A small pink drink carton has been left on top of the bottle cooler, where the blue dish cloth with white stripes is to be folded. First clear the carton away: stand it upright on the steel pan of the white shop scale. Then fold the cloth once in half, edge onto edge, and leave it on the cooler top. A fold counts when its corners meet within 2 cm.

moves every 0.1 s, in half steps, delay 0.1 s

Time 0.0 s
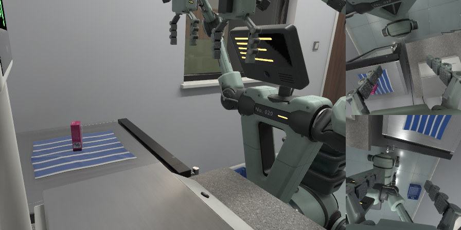C517 R511506472500600500450500586116e546485538 L541514414500600500550500414116e590492355

hold
R498500501
R497500507498502501500
R492502514497506502500
R487502525495508503500
R482504535495510503500
R478506544493514504500e511522536
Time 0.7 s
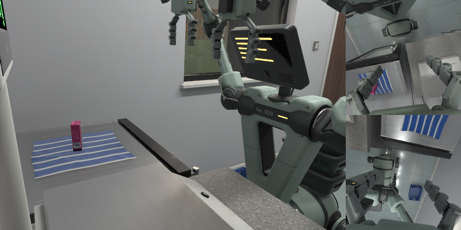C517 R508506476498600497454502589116e546488543 L541514414500600500550500414116e590492355

R476510551492516505500e513528544
R473512558490518506500e511536550
R468518565488520508500e507544555
R464526570487520506500e504554559
R461534570487522506500e501562558
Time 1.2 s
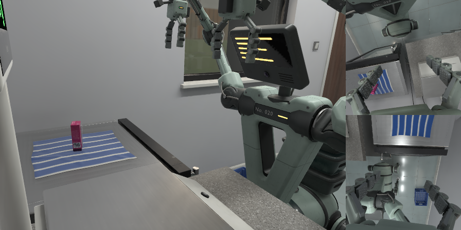C517 R501510492491599487469509595116e548499557 L541514414500600500550500414116e590492355

R459544566484522505500e498568556
R457552563484520505500e492576555
R455558557486518504500e484582550
R452566544485516502500e477588543
R450572529485514502500
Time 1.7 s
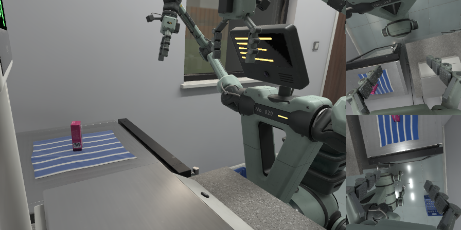C517 R489524509484595474486524596116e545522572 L541514414500600500550500414116e590492355

R448574514488512503500
R445572499489510502500
R444570486490510504500e458576505
R445566476492508505500e456570497
R446558468493506504500e454560491
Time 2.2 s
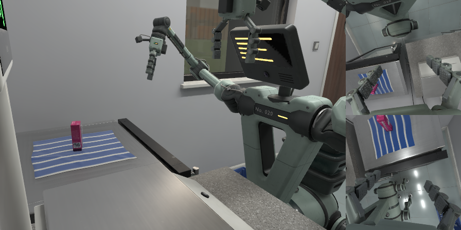C517 R474544509478591464496536593116e533545575 L541514414500600500550500414116e590492355

R448554462496506505500e456548487
R446550456499504506500e456540483
R448546452500504507500e454530480
R452540447501502509500e457524477
R455532443502500511500e458518475
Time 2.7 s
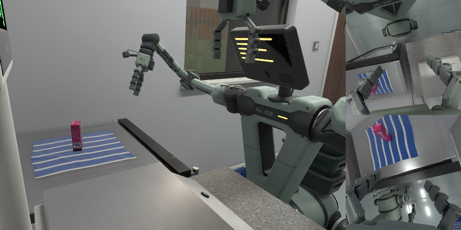C517 R459558497472589463497538592116e521555570 L541514414500600500550500414116e590492355

R458526441505500511500e460506474 Le501498497
R460522438507498515500e465498470
R459516429507498519500e458490467 Le500502500
R465510430509496518500e461484465
R471504440509496518500e469482470
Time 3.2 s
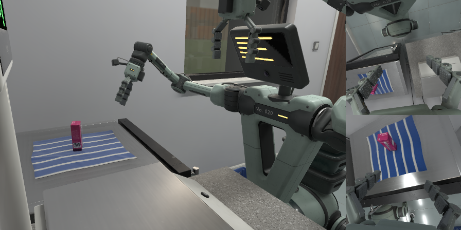C517 R448564480462587467492532594116e509555561 L541514414500600500550500414116e590491355

R475498445508496521500e472478471
R477494448509496522500e476476473
R478492455510496520500e481470477
R479490459510496520500e486462478
R482488464510498520500e487468480
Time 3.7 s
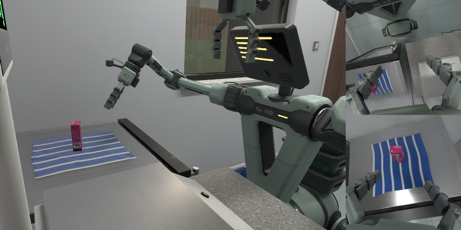C517 R441563466448581473483520596116e503546553 L541514414500600500550500414116e590492355

R485486469510498520500e491468482
R486486474509498518500e494466483
R487484480509498518500e495472484
R489484483508498516500e498474489
R490486488507498515500e501474490
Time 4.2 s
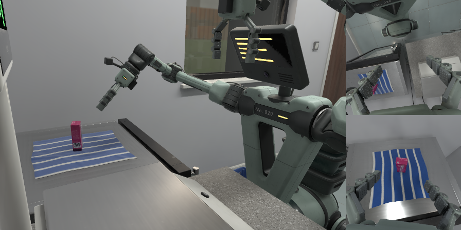C517 R437559458435573480479508597116e501538548 L541514414500600500550500414116e590492355

R491488489506498513500e502476492
R493490493505498508500e501482494
R495490496504500507500e501484494
R496494498503500505500
R498496497
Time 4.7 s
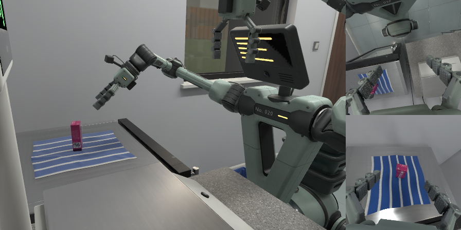C517 R435556456428568483477501597116e501533547 L541514414500600500550500414116e590492355

R499498498501500502500
R500500500
hold
hold
R493516497498500501479
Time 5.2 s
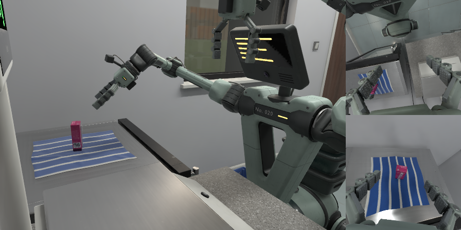C517 R435556456428567483477500597116e501533546 L541514414500600500550500414116e590492355

R484534494
R475554490
R468566487
R464566488500500500461
R460558490e488510489
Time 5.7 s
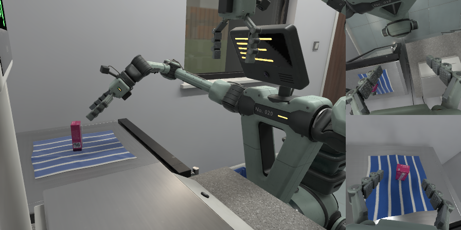C517 R429568453428567483477500597092e498537544 L541514414500600500550500414116e590492355

R458552489e488504484
R456548490
R464540492
R475528494
R486514497
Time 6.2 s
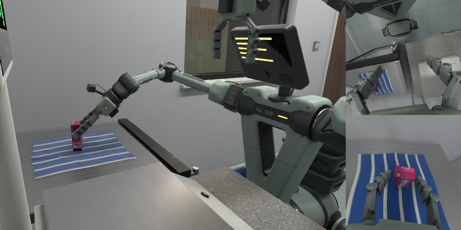C517 R418581451428567483477500597071e494539540 L541514414500600500550500414116e590492355

hold
R500500500
R501500502500500500463
hold
R500500500
hold
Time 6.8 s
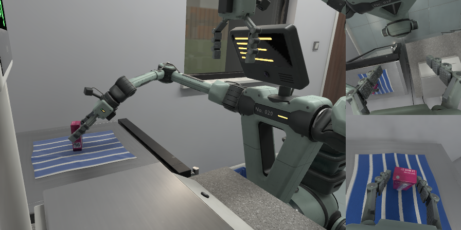C517 R417582451428567483477500597071e494539539 L541514414500600500550500414116e590492355

hold
hold
hold
hold
hold
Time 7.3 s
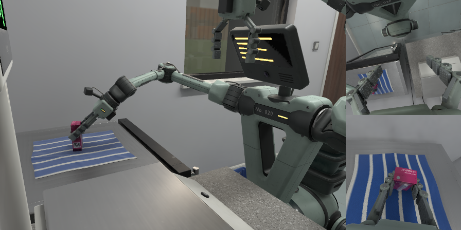C517 R417582451427567483477500597036e494539539 L541514414500600500550500414116e590492355

hold
hold
R503482498
R508458495
R518432484500498500500
R528420473
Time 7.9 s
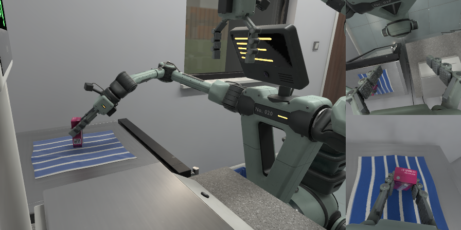C517 R419574449428567483477500597036e495537539 L541514414500600500550500414116e590492355

R537426453500490500500
R544438434500482500500e497464473
R549452424500480500500e496464467
R552460417500480500500e491470460
R551464416500480500500e491472456
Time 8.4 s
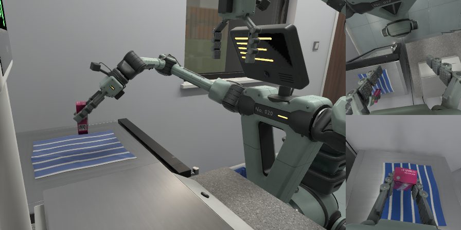C517 R431558431431567473463500593036e493528530 L541514414500600500550500414116e590492355

R551464416499480498500e493472455
R551462416497480499500e494472454
R551460416498480501500
R552462417500480500500
R552464417500480500500
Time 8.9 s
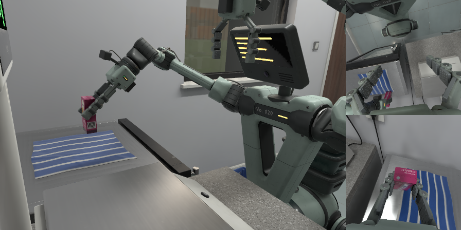C517 R446548408438567460446500584036e492520516 L541514414500600500550500414116e590492355

R551464416498480501500
R552466415498480501500
R552470415500478500500e506476442
R550472414500478500500
R550474411498480501500
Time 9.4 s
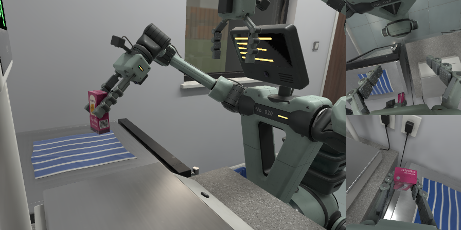C517 R460540385447567449431500572036e492514500 L541514414500600500550500414116e590492355

R550480411498480501500
R550484411498480501500
R549488410498480501500
R548494408498480501500
R548496408498480501500e516498428
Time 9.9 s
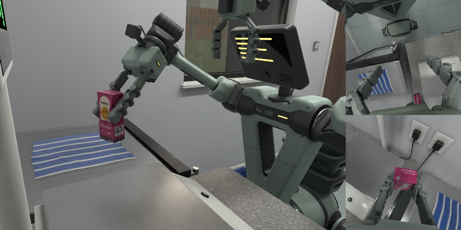C517 R474536360457567440419500558036e495513480 L541514414500600500550500414116e590492355

R548498408498480501500
R546500409498480501500
R546504409498480501500
R544508413498482501500
R537518427498486501500
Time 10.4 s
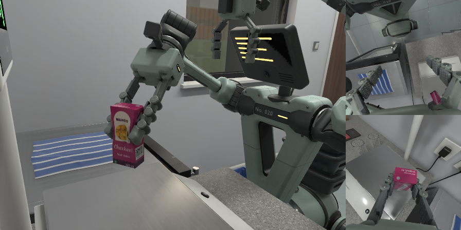C517 R487537334469567433409500542036e501515458 L541514414500600500550500414116e590492355

R528526444498490501500
R518532465
R510530482
R505518492
hold
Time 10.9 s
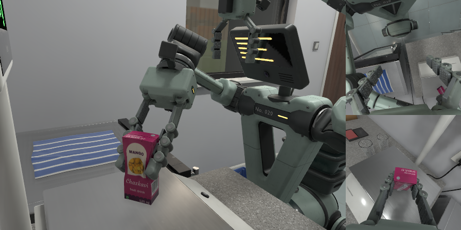C517 R492544325471567431408500538036e503519451 L541514414500600500550500414116e590492355

hold
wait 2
R500500500
R500504500
R501510502502500499500
R501512502
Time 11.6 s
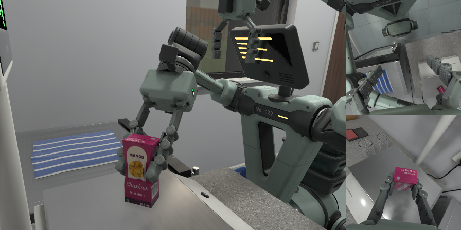C517 R492545325472567431408500538036e503520451 L541514414500600500550500414116e590492355

R500510500
R500510500
R500512500
R500512500
R500510500
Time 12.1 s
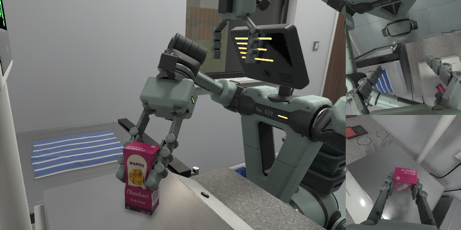C517 R492548325472567432408500538036e502521451 L541514414500600500550500414116e590492355

R501510502
R501512502
R500514500
R500500500
hold
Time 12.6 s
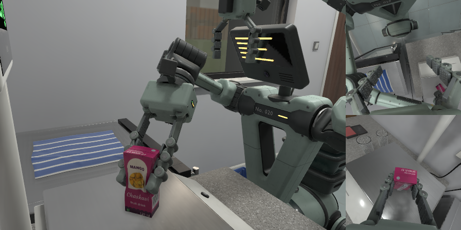C517 R492549326472567431408500538036e502521451 L541514414500600500550500414116e590492355

hold
hold
hold
hold
R499502498500500500540
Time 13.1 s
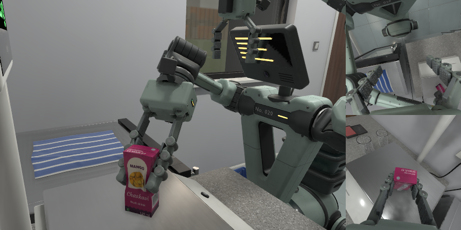C517 R492549326472567431408500538036e502521451 L541514414500600500550500414116e590492355

hold
hold
hold
hold
hold
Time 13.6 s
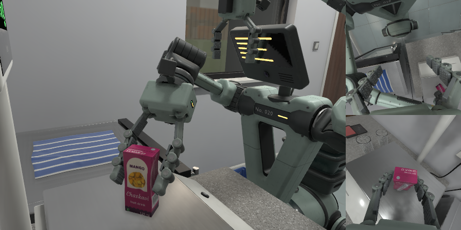C517 R492549325472567431408500538071e502521451 L541514414500600500550500414116e590492355

hold
hold
hold
hold
R503480505
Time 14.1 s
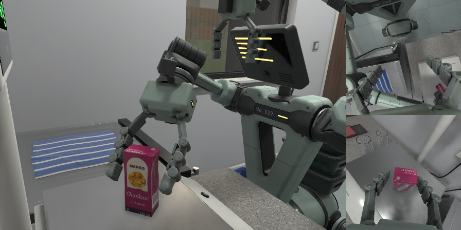C517 R492549325472567431408500538076e502521451 L541514414500600500550500414116e590492355

R506458513
R508432521
R508418528499502498500
R496428545501510494500
R480450562502518492500
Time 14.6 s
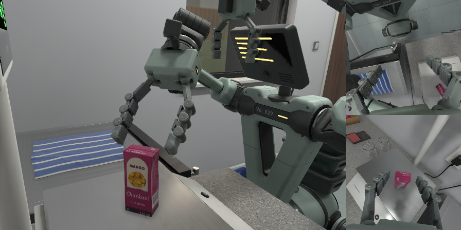C517 R493532333471568432409502541076e504514456 L542514414500600500550500414116e590492355

R464480577501524487500
R453502587500530486500
R448512590502532485500
R449516592502532485500 L498502501500500500460
R449518592501532483500 L487508501502494499460e505496504
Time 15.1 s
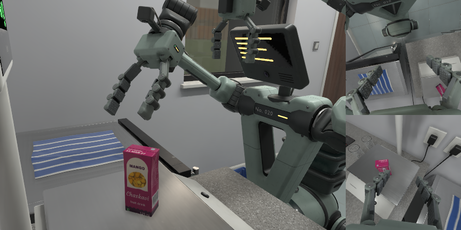C517 R481531356463572442424512564076e498511473 L541514414500600500550500414116e590492355

R446520591501532483460e486498563 L471516502506488498460e506492506
R447522588504532483460 L452528502511484498460e492502503
R449522587504532483460 L439538501514478496460e475514497
R449526584504532483500 L429542500516474495460
R450526582502532485464 L424542503517472496460
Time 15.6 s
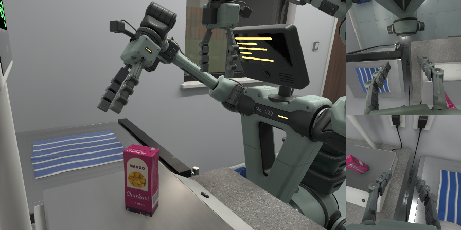C517 R466537380458579454449522583054e494511490 L528522414502599511565507424064e585494356

R452528580502532485500 L425546505515472498466
R449528580502532485500 L424546503515472498500
R449530580501532483500 L423544502517472496500e465524501
R448534583501532483500 L424544503517472496500
R448534585504532483500 L424544503515470498500
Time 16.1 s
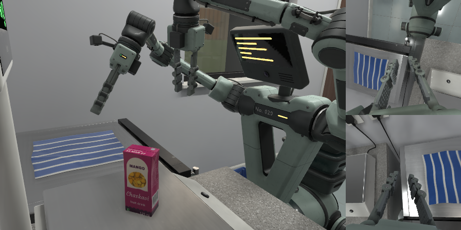C517 R452545402459585467481527594030e491516503 L507534415502596526583513446030e574501356

R448532583504532483500e498512534 L424544503515470498500
R448532583502532485500e499512536 L424544503517472496500
R448532583500532486500e498516534 L424544503517472496500
R448534583502532485500 L424544503515472498500
R448532583502532485500 L424544503515470498500
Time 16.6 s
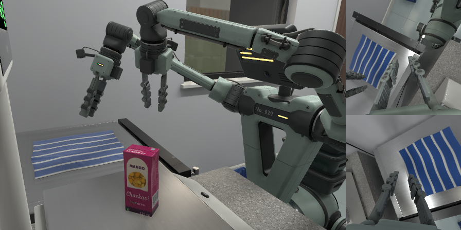C517 R438554425465592480514526596030e490521513 L486547416497592540595515472030e563511358

R448532583502534485500 L423544502518470498500
R448532583502534485500 L422544504518472498500
R448532583502532485500 L422544504515472498500e465534520
R448532583502532485500 L423544502515470498500
R448532583502532485500 L424542503517470496500
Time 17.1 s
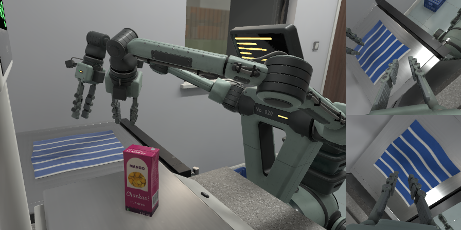C517 R423563448475596491546520586030e489526518 L464559416488585552599514501030e553521363

R450532582502532485500 L423544502517472496500
R450532582502532485500 L424544503515472498500
R450534582502532485500e493510485 L428544503515470498500
R455534574503532486500 L434546501515470498500
R461538562501532487500 L444548502515472498500
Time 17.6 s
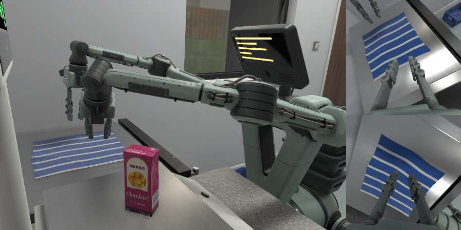C517 R410572470489599498573509568030e487531515 L445572417476577559595507529030e543535371

R469552548501530487500 L459558502515472498500
R476564537501528487500 L471564502515474498500
R487558517504522491500 L483554499511482498500
R496544505501516494500 L494536499507488500500
R500522500 L502516499
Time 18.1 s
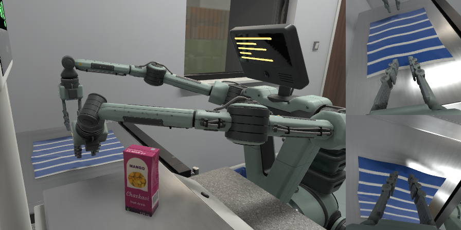C517 R404587478500600500587500549030e483538508 L438586417466571562588500548030e543544367

R500506500500502500500 L502504499500498500500
hold
L501498502500500500500
L500498500
R500498500
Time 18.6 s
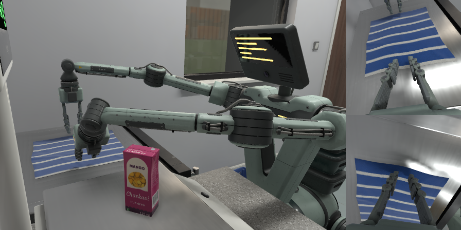C517 R404587478500600500587500548030e483538508 L438586417465571562587500549030e543543366

hold
R500502500 L500504500
R499506498 L499508503
R498508497 L499510503
R498508497 L498510504
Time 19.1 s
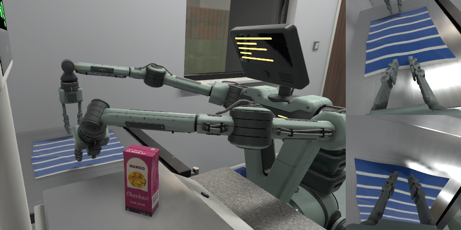C517 R404588478500600500587500548030e483539508 L438588418465571562587500549030e543544366

R496508498503498501500 L498510504
R496510498 L499512503
R499510498 L498512501502498499500
R500510500 L500510500
R500510500 L500508500500500500500
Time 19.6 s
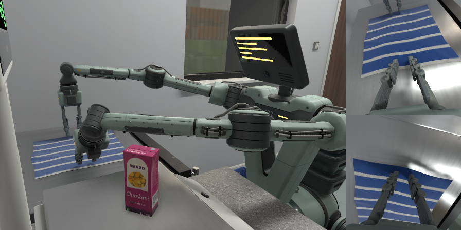C517 R404591478500600501587500549030e483540507 L437591418465570562587499549030e543546367

R500510500 L499510498
R500510500 L500510500
R500510500 L500510500
R500510500 L500510500
R500512500 L500512500
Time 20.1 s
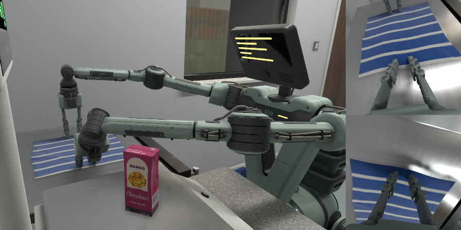C517 R404593478499600501587500549030e483541508 L437593418465570562587500549030e543547366

R498502501 L498502501
hold
R499502498 L500502500
hold
hold
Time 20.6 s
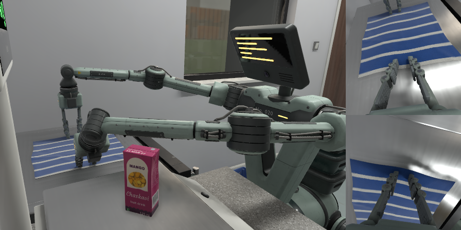C517 R404593478500600501587500549030e483541508 L437593418465570562587500549030e543547366

R500502500
hold
R500504500
R498504501497500499500 L499504503
R499506503 L499506503499500498500
L499508503
R498508504
R498508504500500500493 L500510500500500500494
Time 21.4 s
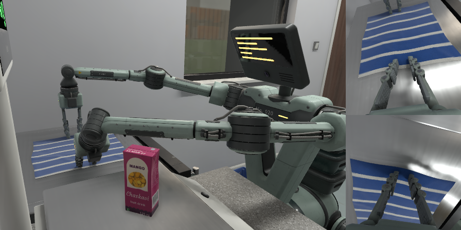C517 R404593478500600499587501549030e483541508 L437593418465571562587500549030e542547367

R497508502 L498510501
R498508501500500500490 L498510504499500498490
L498510504499500498490
R499510498 L498510504499502498490
R498508497499500498490 L498510504501502497492
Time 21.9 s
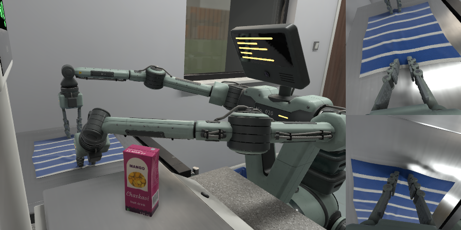C517 R404593478499600499587501549020e483541509 L437593419465570562587500549018e542547367

R498508497499500498490 L498510504501500497491
R499508498500500500493 L498510504
R501508497500500500495 L499508506499500498495
hold
R501506497 L498508504
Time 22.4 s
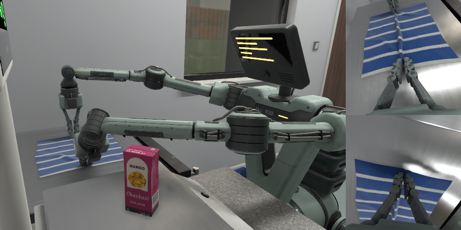C517 R404593477500600499587501549002e483541509 L437593419465571562587500549002e542548368

R501508497 L498508504
hold
hold
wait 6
R500490500498500504500 L499492503496500505500
R500470500495500508500 L499472503494500509500
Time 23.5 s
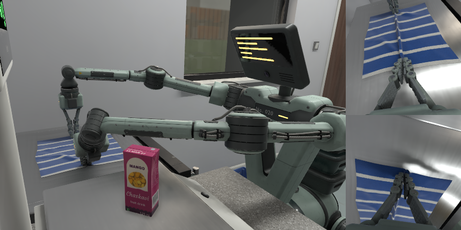C517 R404593477499600499587502549002e483541510 L437593420465571561587501549002e542547367

R501444502492500514500 L503446501491500515500
R501426502490500518500 L502428496490500521500
R498420501490500518500 L501422497490500521500
R494422499489502516500 L495422496490502518500
R492422495491500515500 L491424494491502515500
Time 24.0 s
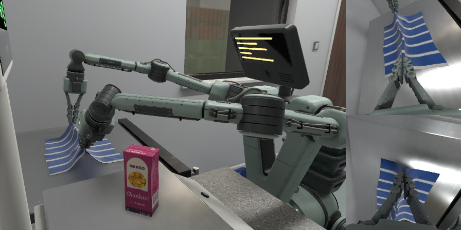C517 R404574477483598490586519548002e487534521 L436574419453569555585520548002e547535363

R490422495492500514500 L490424492492500514500
R487424491493500511500 L489426493494500513500
R487428491493500511500 L487430494495500510500
R489444493495500510500 L488446496495500508500
R492462495495500508500 L493464497495500508500
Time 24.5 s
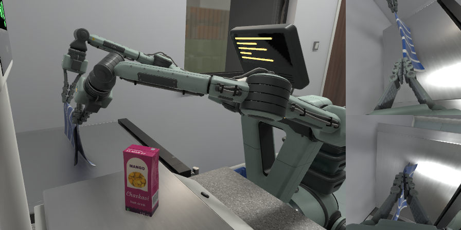C517 R401554475472595484583532546002e489527519 L434555417446567550583532546002e548527366

R495482496 L494482499
R497494499
R498500501501500502500
hold
L502500499
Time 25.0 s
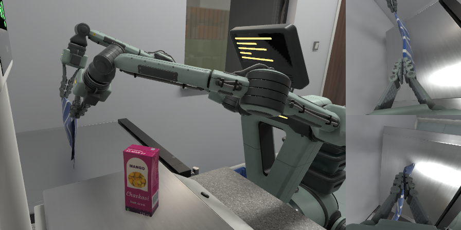C517 R400552475470594483582534546002e489527519 L433553417445567550582534546002e549526367

hold
hold
hold
hold
hold
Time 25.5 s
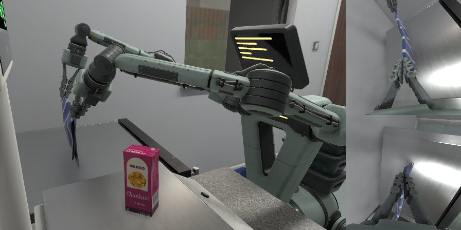C517 R400552475470594483582534546002e489527519 L433553417444567550582534546002e549526366

hold
hold
hold
hold
hold
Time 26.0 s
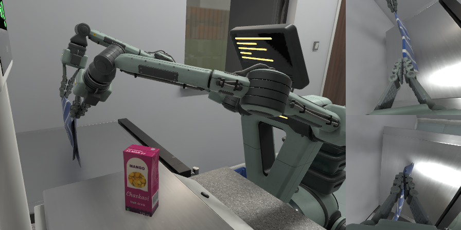C517 R400552475470594483582534546002e489527519 L433553417444567550582534546002e549526366

hold
hold
hold
hold
hold
hold
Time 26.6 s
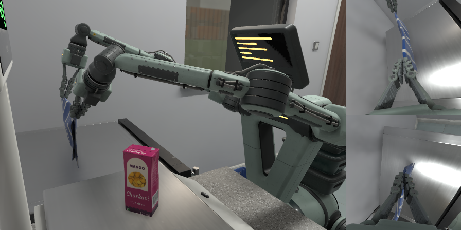C517 R400552475470594483582534546002e489527519 L433553417445567550582534546002e549526366

Le498510497
Le493524493
Le490532492
Le493532493
Le490538495
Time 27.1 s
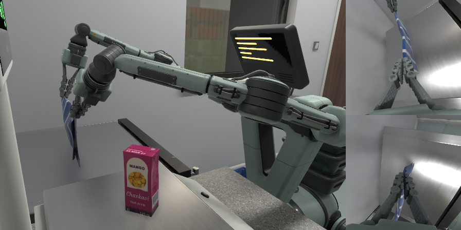C517 R400552475470594483582534546002e489527519 L433553417445567550582534546002e547532365

Le487538499
R503502501 L501504502e492534498
R514512508 L514512508499500503500e502532480
R524522516498500501500e515512554 L526524512e514528463
R526534514497500502500e518516562 L525534510499498503500e516524462
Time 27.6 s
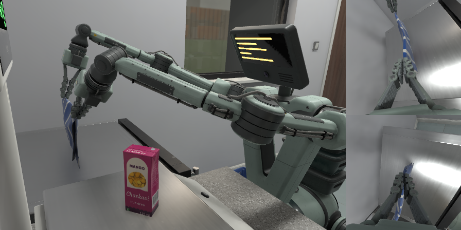C517 R402554476470594483582534546002e491528525 L435555418444566549582535546002e547541360

R524544511 L519546507499498503500
R513554506 L510556505499500503500
R506556506499500503500 L508556505495500503500
R517552513493500511500 L519550512486496509500
R534546521488500522500 L534540521478492514500
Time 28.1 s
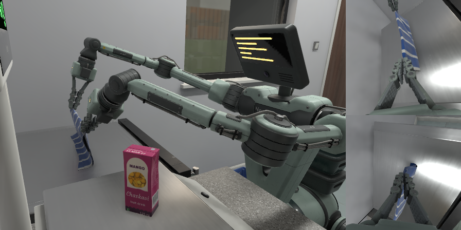C517 R407567479467593482581538545002e495536539 L439569420441566546580540546002e550547353

R547540525484500527500 L547536529471490518500
R550540527482498528500 L550540530470490519500
R552544529482498528500 L549542528471492518500
R550542527484500524500 L547538529474492519500
R549538526488500519500 L544534529481494515500
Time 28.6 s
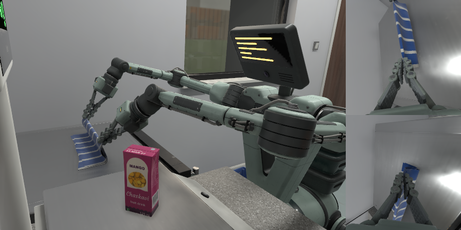C517 R419579486444577469567564538002e514553565 L452579427426563523567564539002e554539350

R546534523493498511500 L542532525488496508500
R544534524496498505500 L543534523
R544534524 L543534523498498501500
R537528521 L537528521
R530522517 L528522518
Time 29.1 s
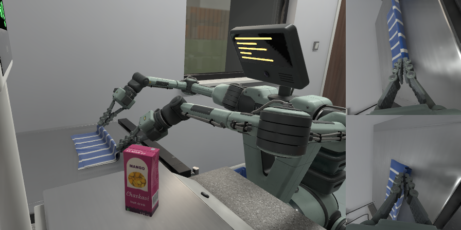C517 R432588493438570465561571535002e529562574 L464588435421560516561571535002e553542351

R515512509501500497500 L515514509
R504504502
hold
hold
hold
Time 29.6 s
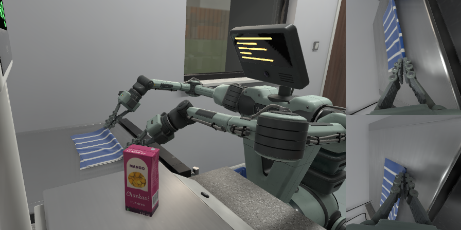C517 R435590494439571465562570535002e531563575 L467591436422560516561571535002e552542351

R490486495502500496500 L490486495502502496500
R478472488505500492500 L477472486506504494500e510480494
R463456479507500489500 L464458478512504492500
R453444475508500486500 L456444471517504489500
R448434471509500485500 L449436468518506487500
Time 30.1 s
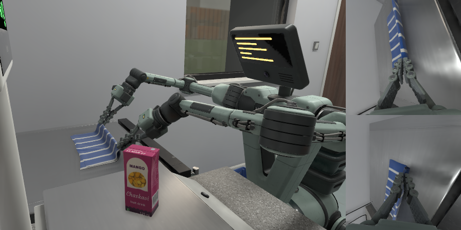C517 R427581490445578468568563538002e518556568 L460582432426563523567564539002e555539349

R446432470511500484500e421432432 L446432468518508487500
R445430469510500482500 L445430466519506488500
R443430470511502484500 L445434466520506487500
R445438469511502484500 L447438469518506487500
R446444470509500485500 L448444471516506488500
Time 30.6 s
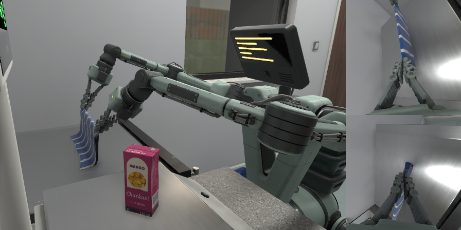C517 R412562482460589477577546543002e499538546 L445563423437567539577546544002e553539352

R448448474509500487500 L450448473515504490500
R451452474510502489500 L451454474514504491500
R461464480506502491500 L461464480510504494500
R473476487504502495500 L473476487508502495500
R485488495503500498500 L486486492
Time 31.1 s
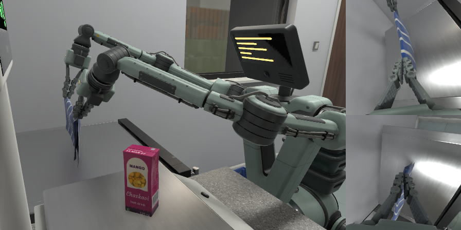C517 R401551475471594482582534546002e490527521 L434553417445567550583534545002e545538365

hold
hold
hold
hold
R500500500
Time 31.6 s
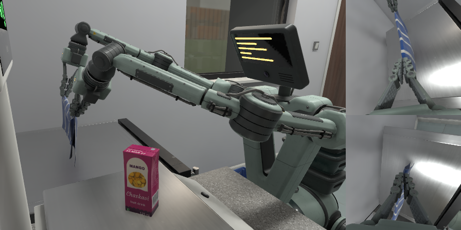C517 R400551475471594483582534546002e489526519 L433552417445567550582534546002e545538366

hold
hold
hold
hold
hold
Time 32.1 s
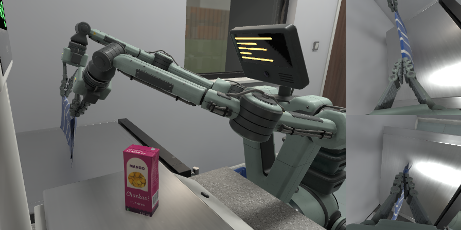C517 R400551475471594483582534546002e489526519 L433552417445567550582534546002e545538365

hold
hold
hold
hold
hold
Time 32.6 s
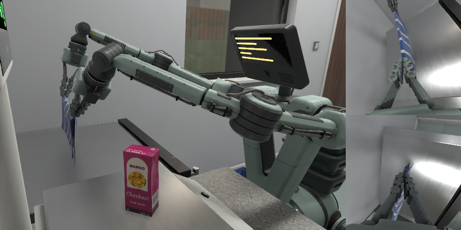C517 R400551475471594483582534546002e489526519 L433552417445567550582534546002e545538365

hold
R510510505499502503500 L510512505501500502500
R521522510 L521524510499498503500
R524530516499500503500 L525532513499498503500
R523536514498500501500 L524538511499500503500
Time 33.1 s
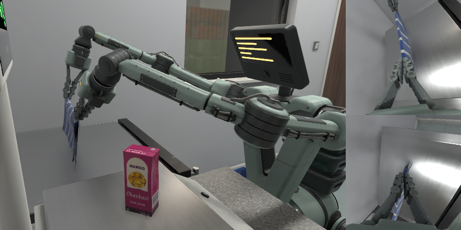C517 R404555477468593483581536546002e491529528 L437556419443566549581536546002e548541359

R511546507498500501500 L513550506
R503552501 L504552502
R504550502498500504500e511520533 L505550504495498503500
R515546509492500510500 L513542509486496509500
R530540517488500519500 L527536516480494513500
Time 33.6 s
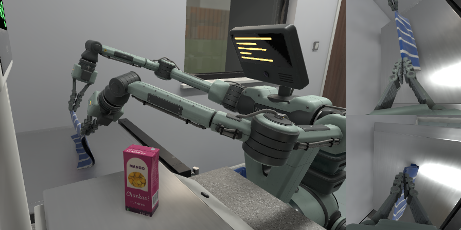C517 R407568479464591480580541544002e495536539 L439569420440566544579541546002e550545353

R538540523486500523500 L536536522477492517500
R544540524486498526500 L538536523474492519500
R544540524484498527500 L538538523473492517500
R543540523484500524500 L537536524475490516500
R540536522485500521500 L536534522476492515500
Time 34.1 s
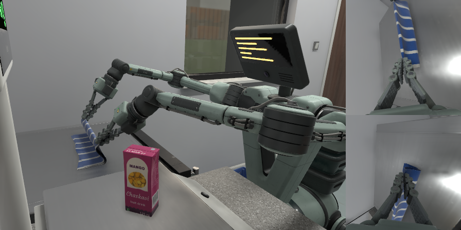C517 R418579485443576469567565537002e512552563 L450580427426563523566564539002e554538351

R542534521491498515500 L534530521483494511500
R540532522 L534528521492496505500
R539530520 L538532523
R537530521 L540532522e499508498
R533524519 L536526520e499506498
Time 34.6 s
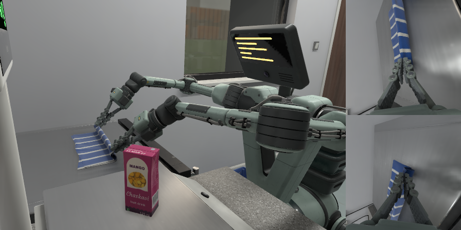C517 R429588491438570466561571535002e525560572 L460588433422560516561571535002e553539352

R526518514 L527520516e499506498
R514510508500500500500 L515514509500500500500e498504501
hold
hold
hold
hold
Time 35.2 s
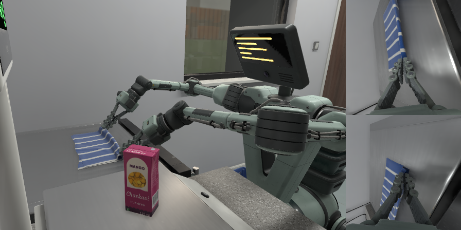C517 R433590493438570466561571535002e529562574 L464591435422560516561571535002e553540352

R487488494501500494500 L487486491505502497500
R475474487504500491500 L473472484508504495500
R468464480507500489500 L464462478511506491500
R464458480508500486500 L462456477514506489500
R461456480509500485500 L459452476515506490500
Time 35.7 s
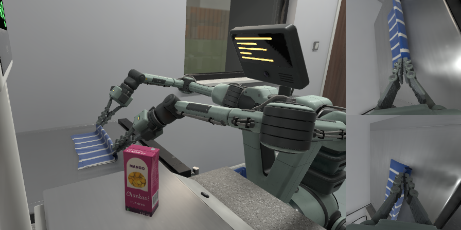C517 R426583490445577468567564537002e518556568 L457583431427564524567563539002e555537350

R462456477509500485500 L458454475516506492500
R462456477509500487500e447454451 L458454475515504490500
R461456480509502487500e449452445 L458454475515504490500
R461456480508502486500e454450442 L459456476515506490500
R460458478508500486500e455454436 L458456475515506490500
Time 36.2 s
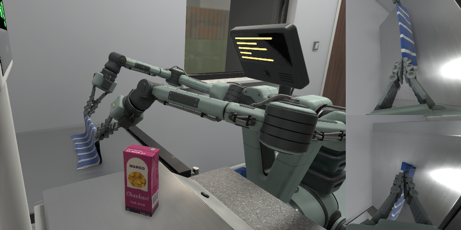C517 R416571484457587475576550542002e503543553 L445570424434566537575550543002e554539351

R459456481509500487500 L458456475515506490500
R464458480509500487500 L461456475514504491500
R469464482507500489500 L466464479512504492500
R475472487506500491500 L474470486510504494500
R486486492 L486484492
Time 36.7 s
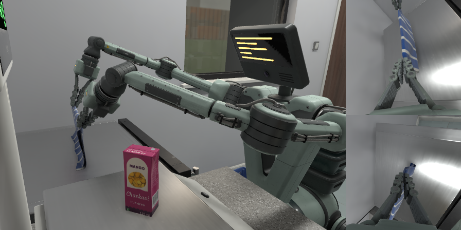C517 R406560479468593481581537545002e493533534 L435560418443566549581538545002e548541359

hold
L500498500
hold
hold
hold
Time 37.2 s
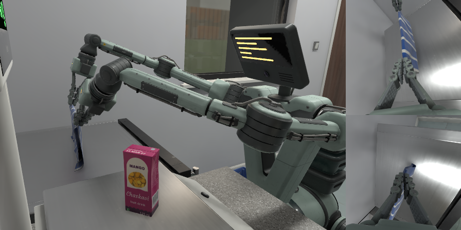C517 R406560478468593481581537546002e493533533 L435559417442566549581538545002e547541359

hold
hold
hold
hold
hold
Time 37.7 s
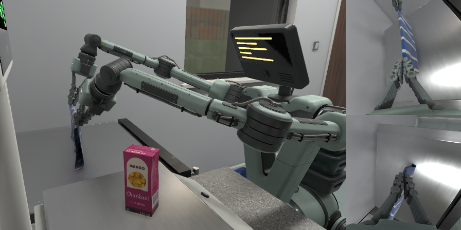C517 R406560478467593481581537545002e493533533 L435559417442566549581538545002e547541359

hold
hold
hold
hold
hold
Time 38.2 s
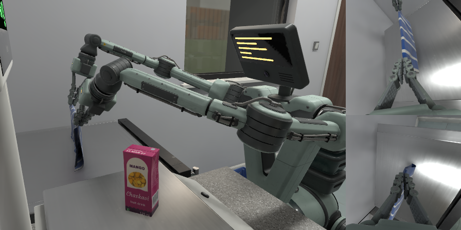C517 R406560478467593481581537545002e493533533 L435559417442566549581538545002e547541359

hold
hold
hold
hold
R501514502 L501516502
R504528502498500501500 L504532502499498503500
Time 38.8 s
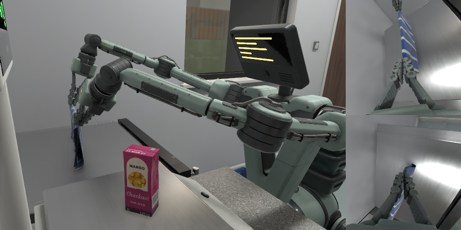C517 R406561478467593481581538545002e493533534 L435560418442566549581538545002e548542359

R508538505498500504500 L507540503
R511538507497500507500 L510538505496498505500
R520536513494500513500 L519536512486496509500
R531536518488500519500 L528536518480492513500
R538536523484500524500 L538536523475490516500
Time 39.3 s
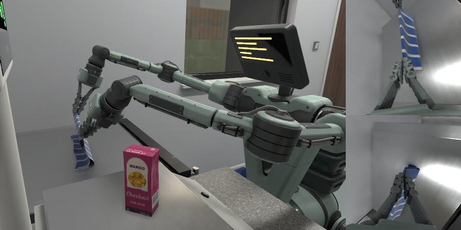C517 R411571481458588477576548543002e499542548 L439571420435565540576548545002e551542353

R544538524484500527500 L542540525473490517500
R547540525486500526500 L543542527471490518500
R545540526484500524500 L543540527473490517500
R541536524489498516500 L541536524481492512500
R540534522494498509500 L538532523488496508500
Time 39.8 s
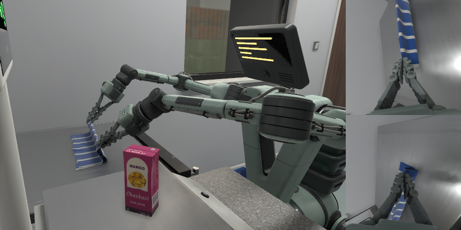C517 R423582488439572466563570535002e518556568 L451582427423561518563569537002e554534352

R539534520 L538534523
R540534522500500500500 L541534524497500499500e497506502
R534528521 L536532520e497506502
R527522516 L530524517e497508502
R514512508 L515514509e498504501
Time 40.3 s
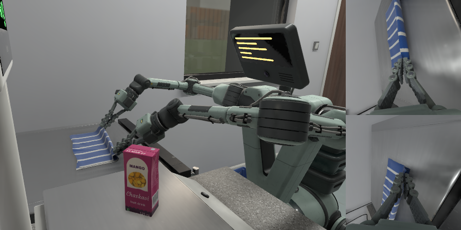C517 R432589493438570465561571534002e529562574 L461590433422560516561571535002e553536353

R504504502
L500500500
hold
R500500500500500500518 L500500500500498500518
hold
hold
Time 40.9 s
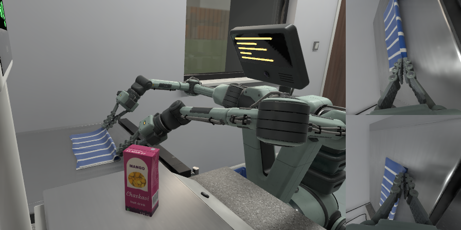C517 R433590494438571465561571535002e530562574 L461591434422560515561571535002e553536353

hold
hold
hold
hold
hold
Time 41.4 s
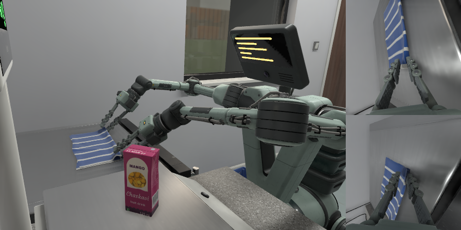C517 R433590494438571465561571535021e530562574 L461591433422560515561571535020e553536353

R501498502 L503498501
R510486505 L515488498
R521472510 L529476493
R530458514e519516507 L540462496
R532448517e515516505 L540448500
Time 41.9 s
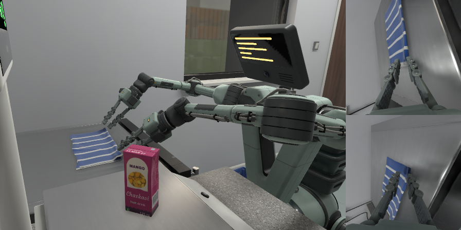C517 R437584496438570465561571535021e532564576 L467586433422560515561571535020e556533350

R529432515e502506499 L532430513
R525420513501500497500 L521416522
R519414512 L515412528
R516418511 L511418529
R513436506 L507436522e509462518
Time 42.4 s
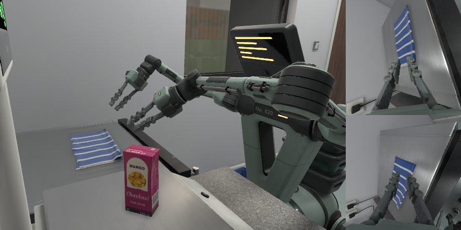C517 R444563500439571465562571535021e531563575 L473564438422560515561571535020e560520353

R508458505 L504456514e509472514
R503478501 L502478506
hold
L500500500
hold
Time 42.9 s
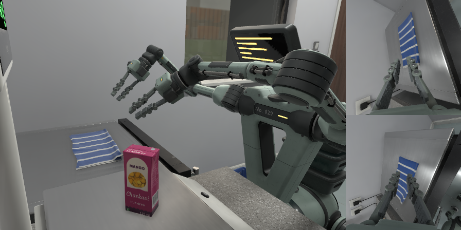C517 R445557500439571465562570535021e529562574 L474558440422560515561571535020e561517355

hold
hold
hold
hold
hold
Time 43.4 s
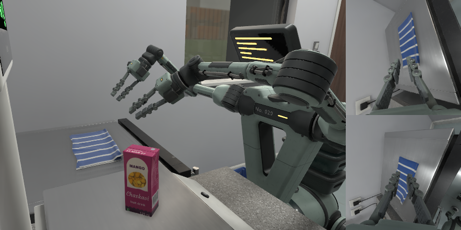C517 R445558500439571465562570535021e529562574 L474558440422560515561571535020e561517355

hold
hold
hold
hold
hold
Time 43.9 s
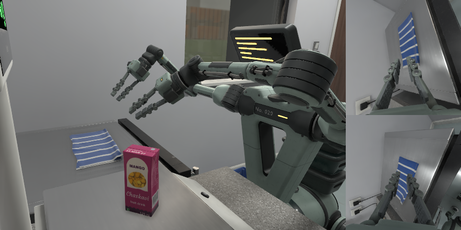C517 R445558500439571465562570535021e529562574 L474558440422560515561571535020e561517355

done
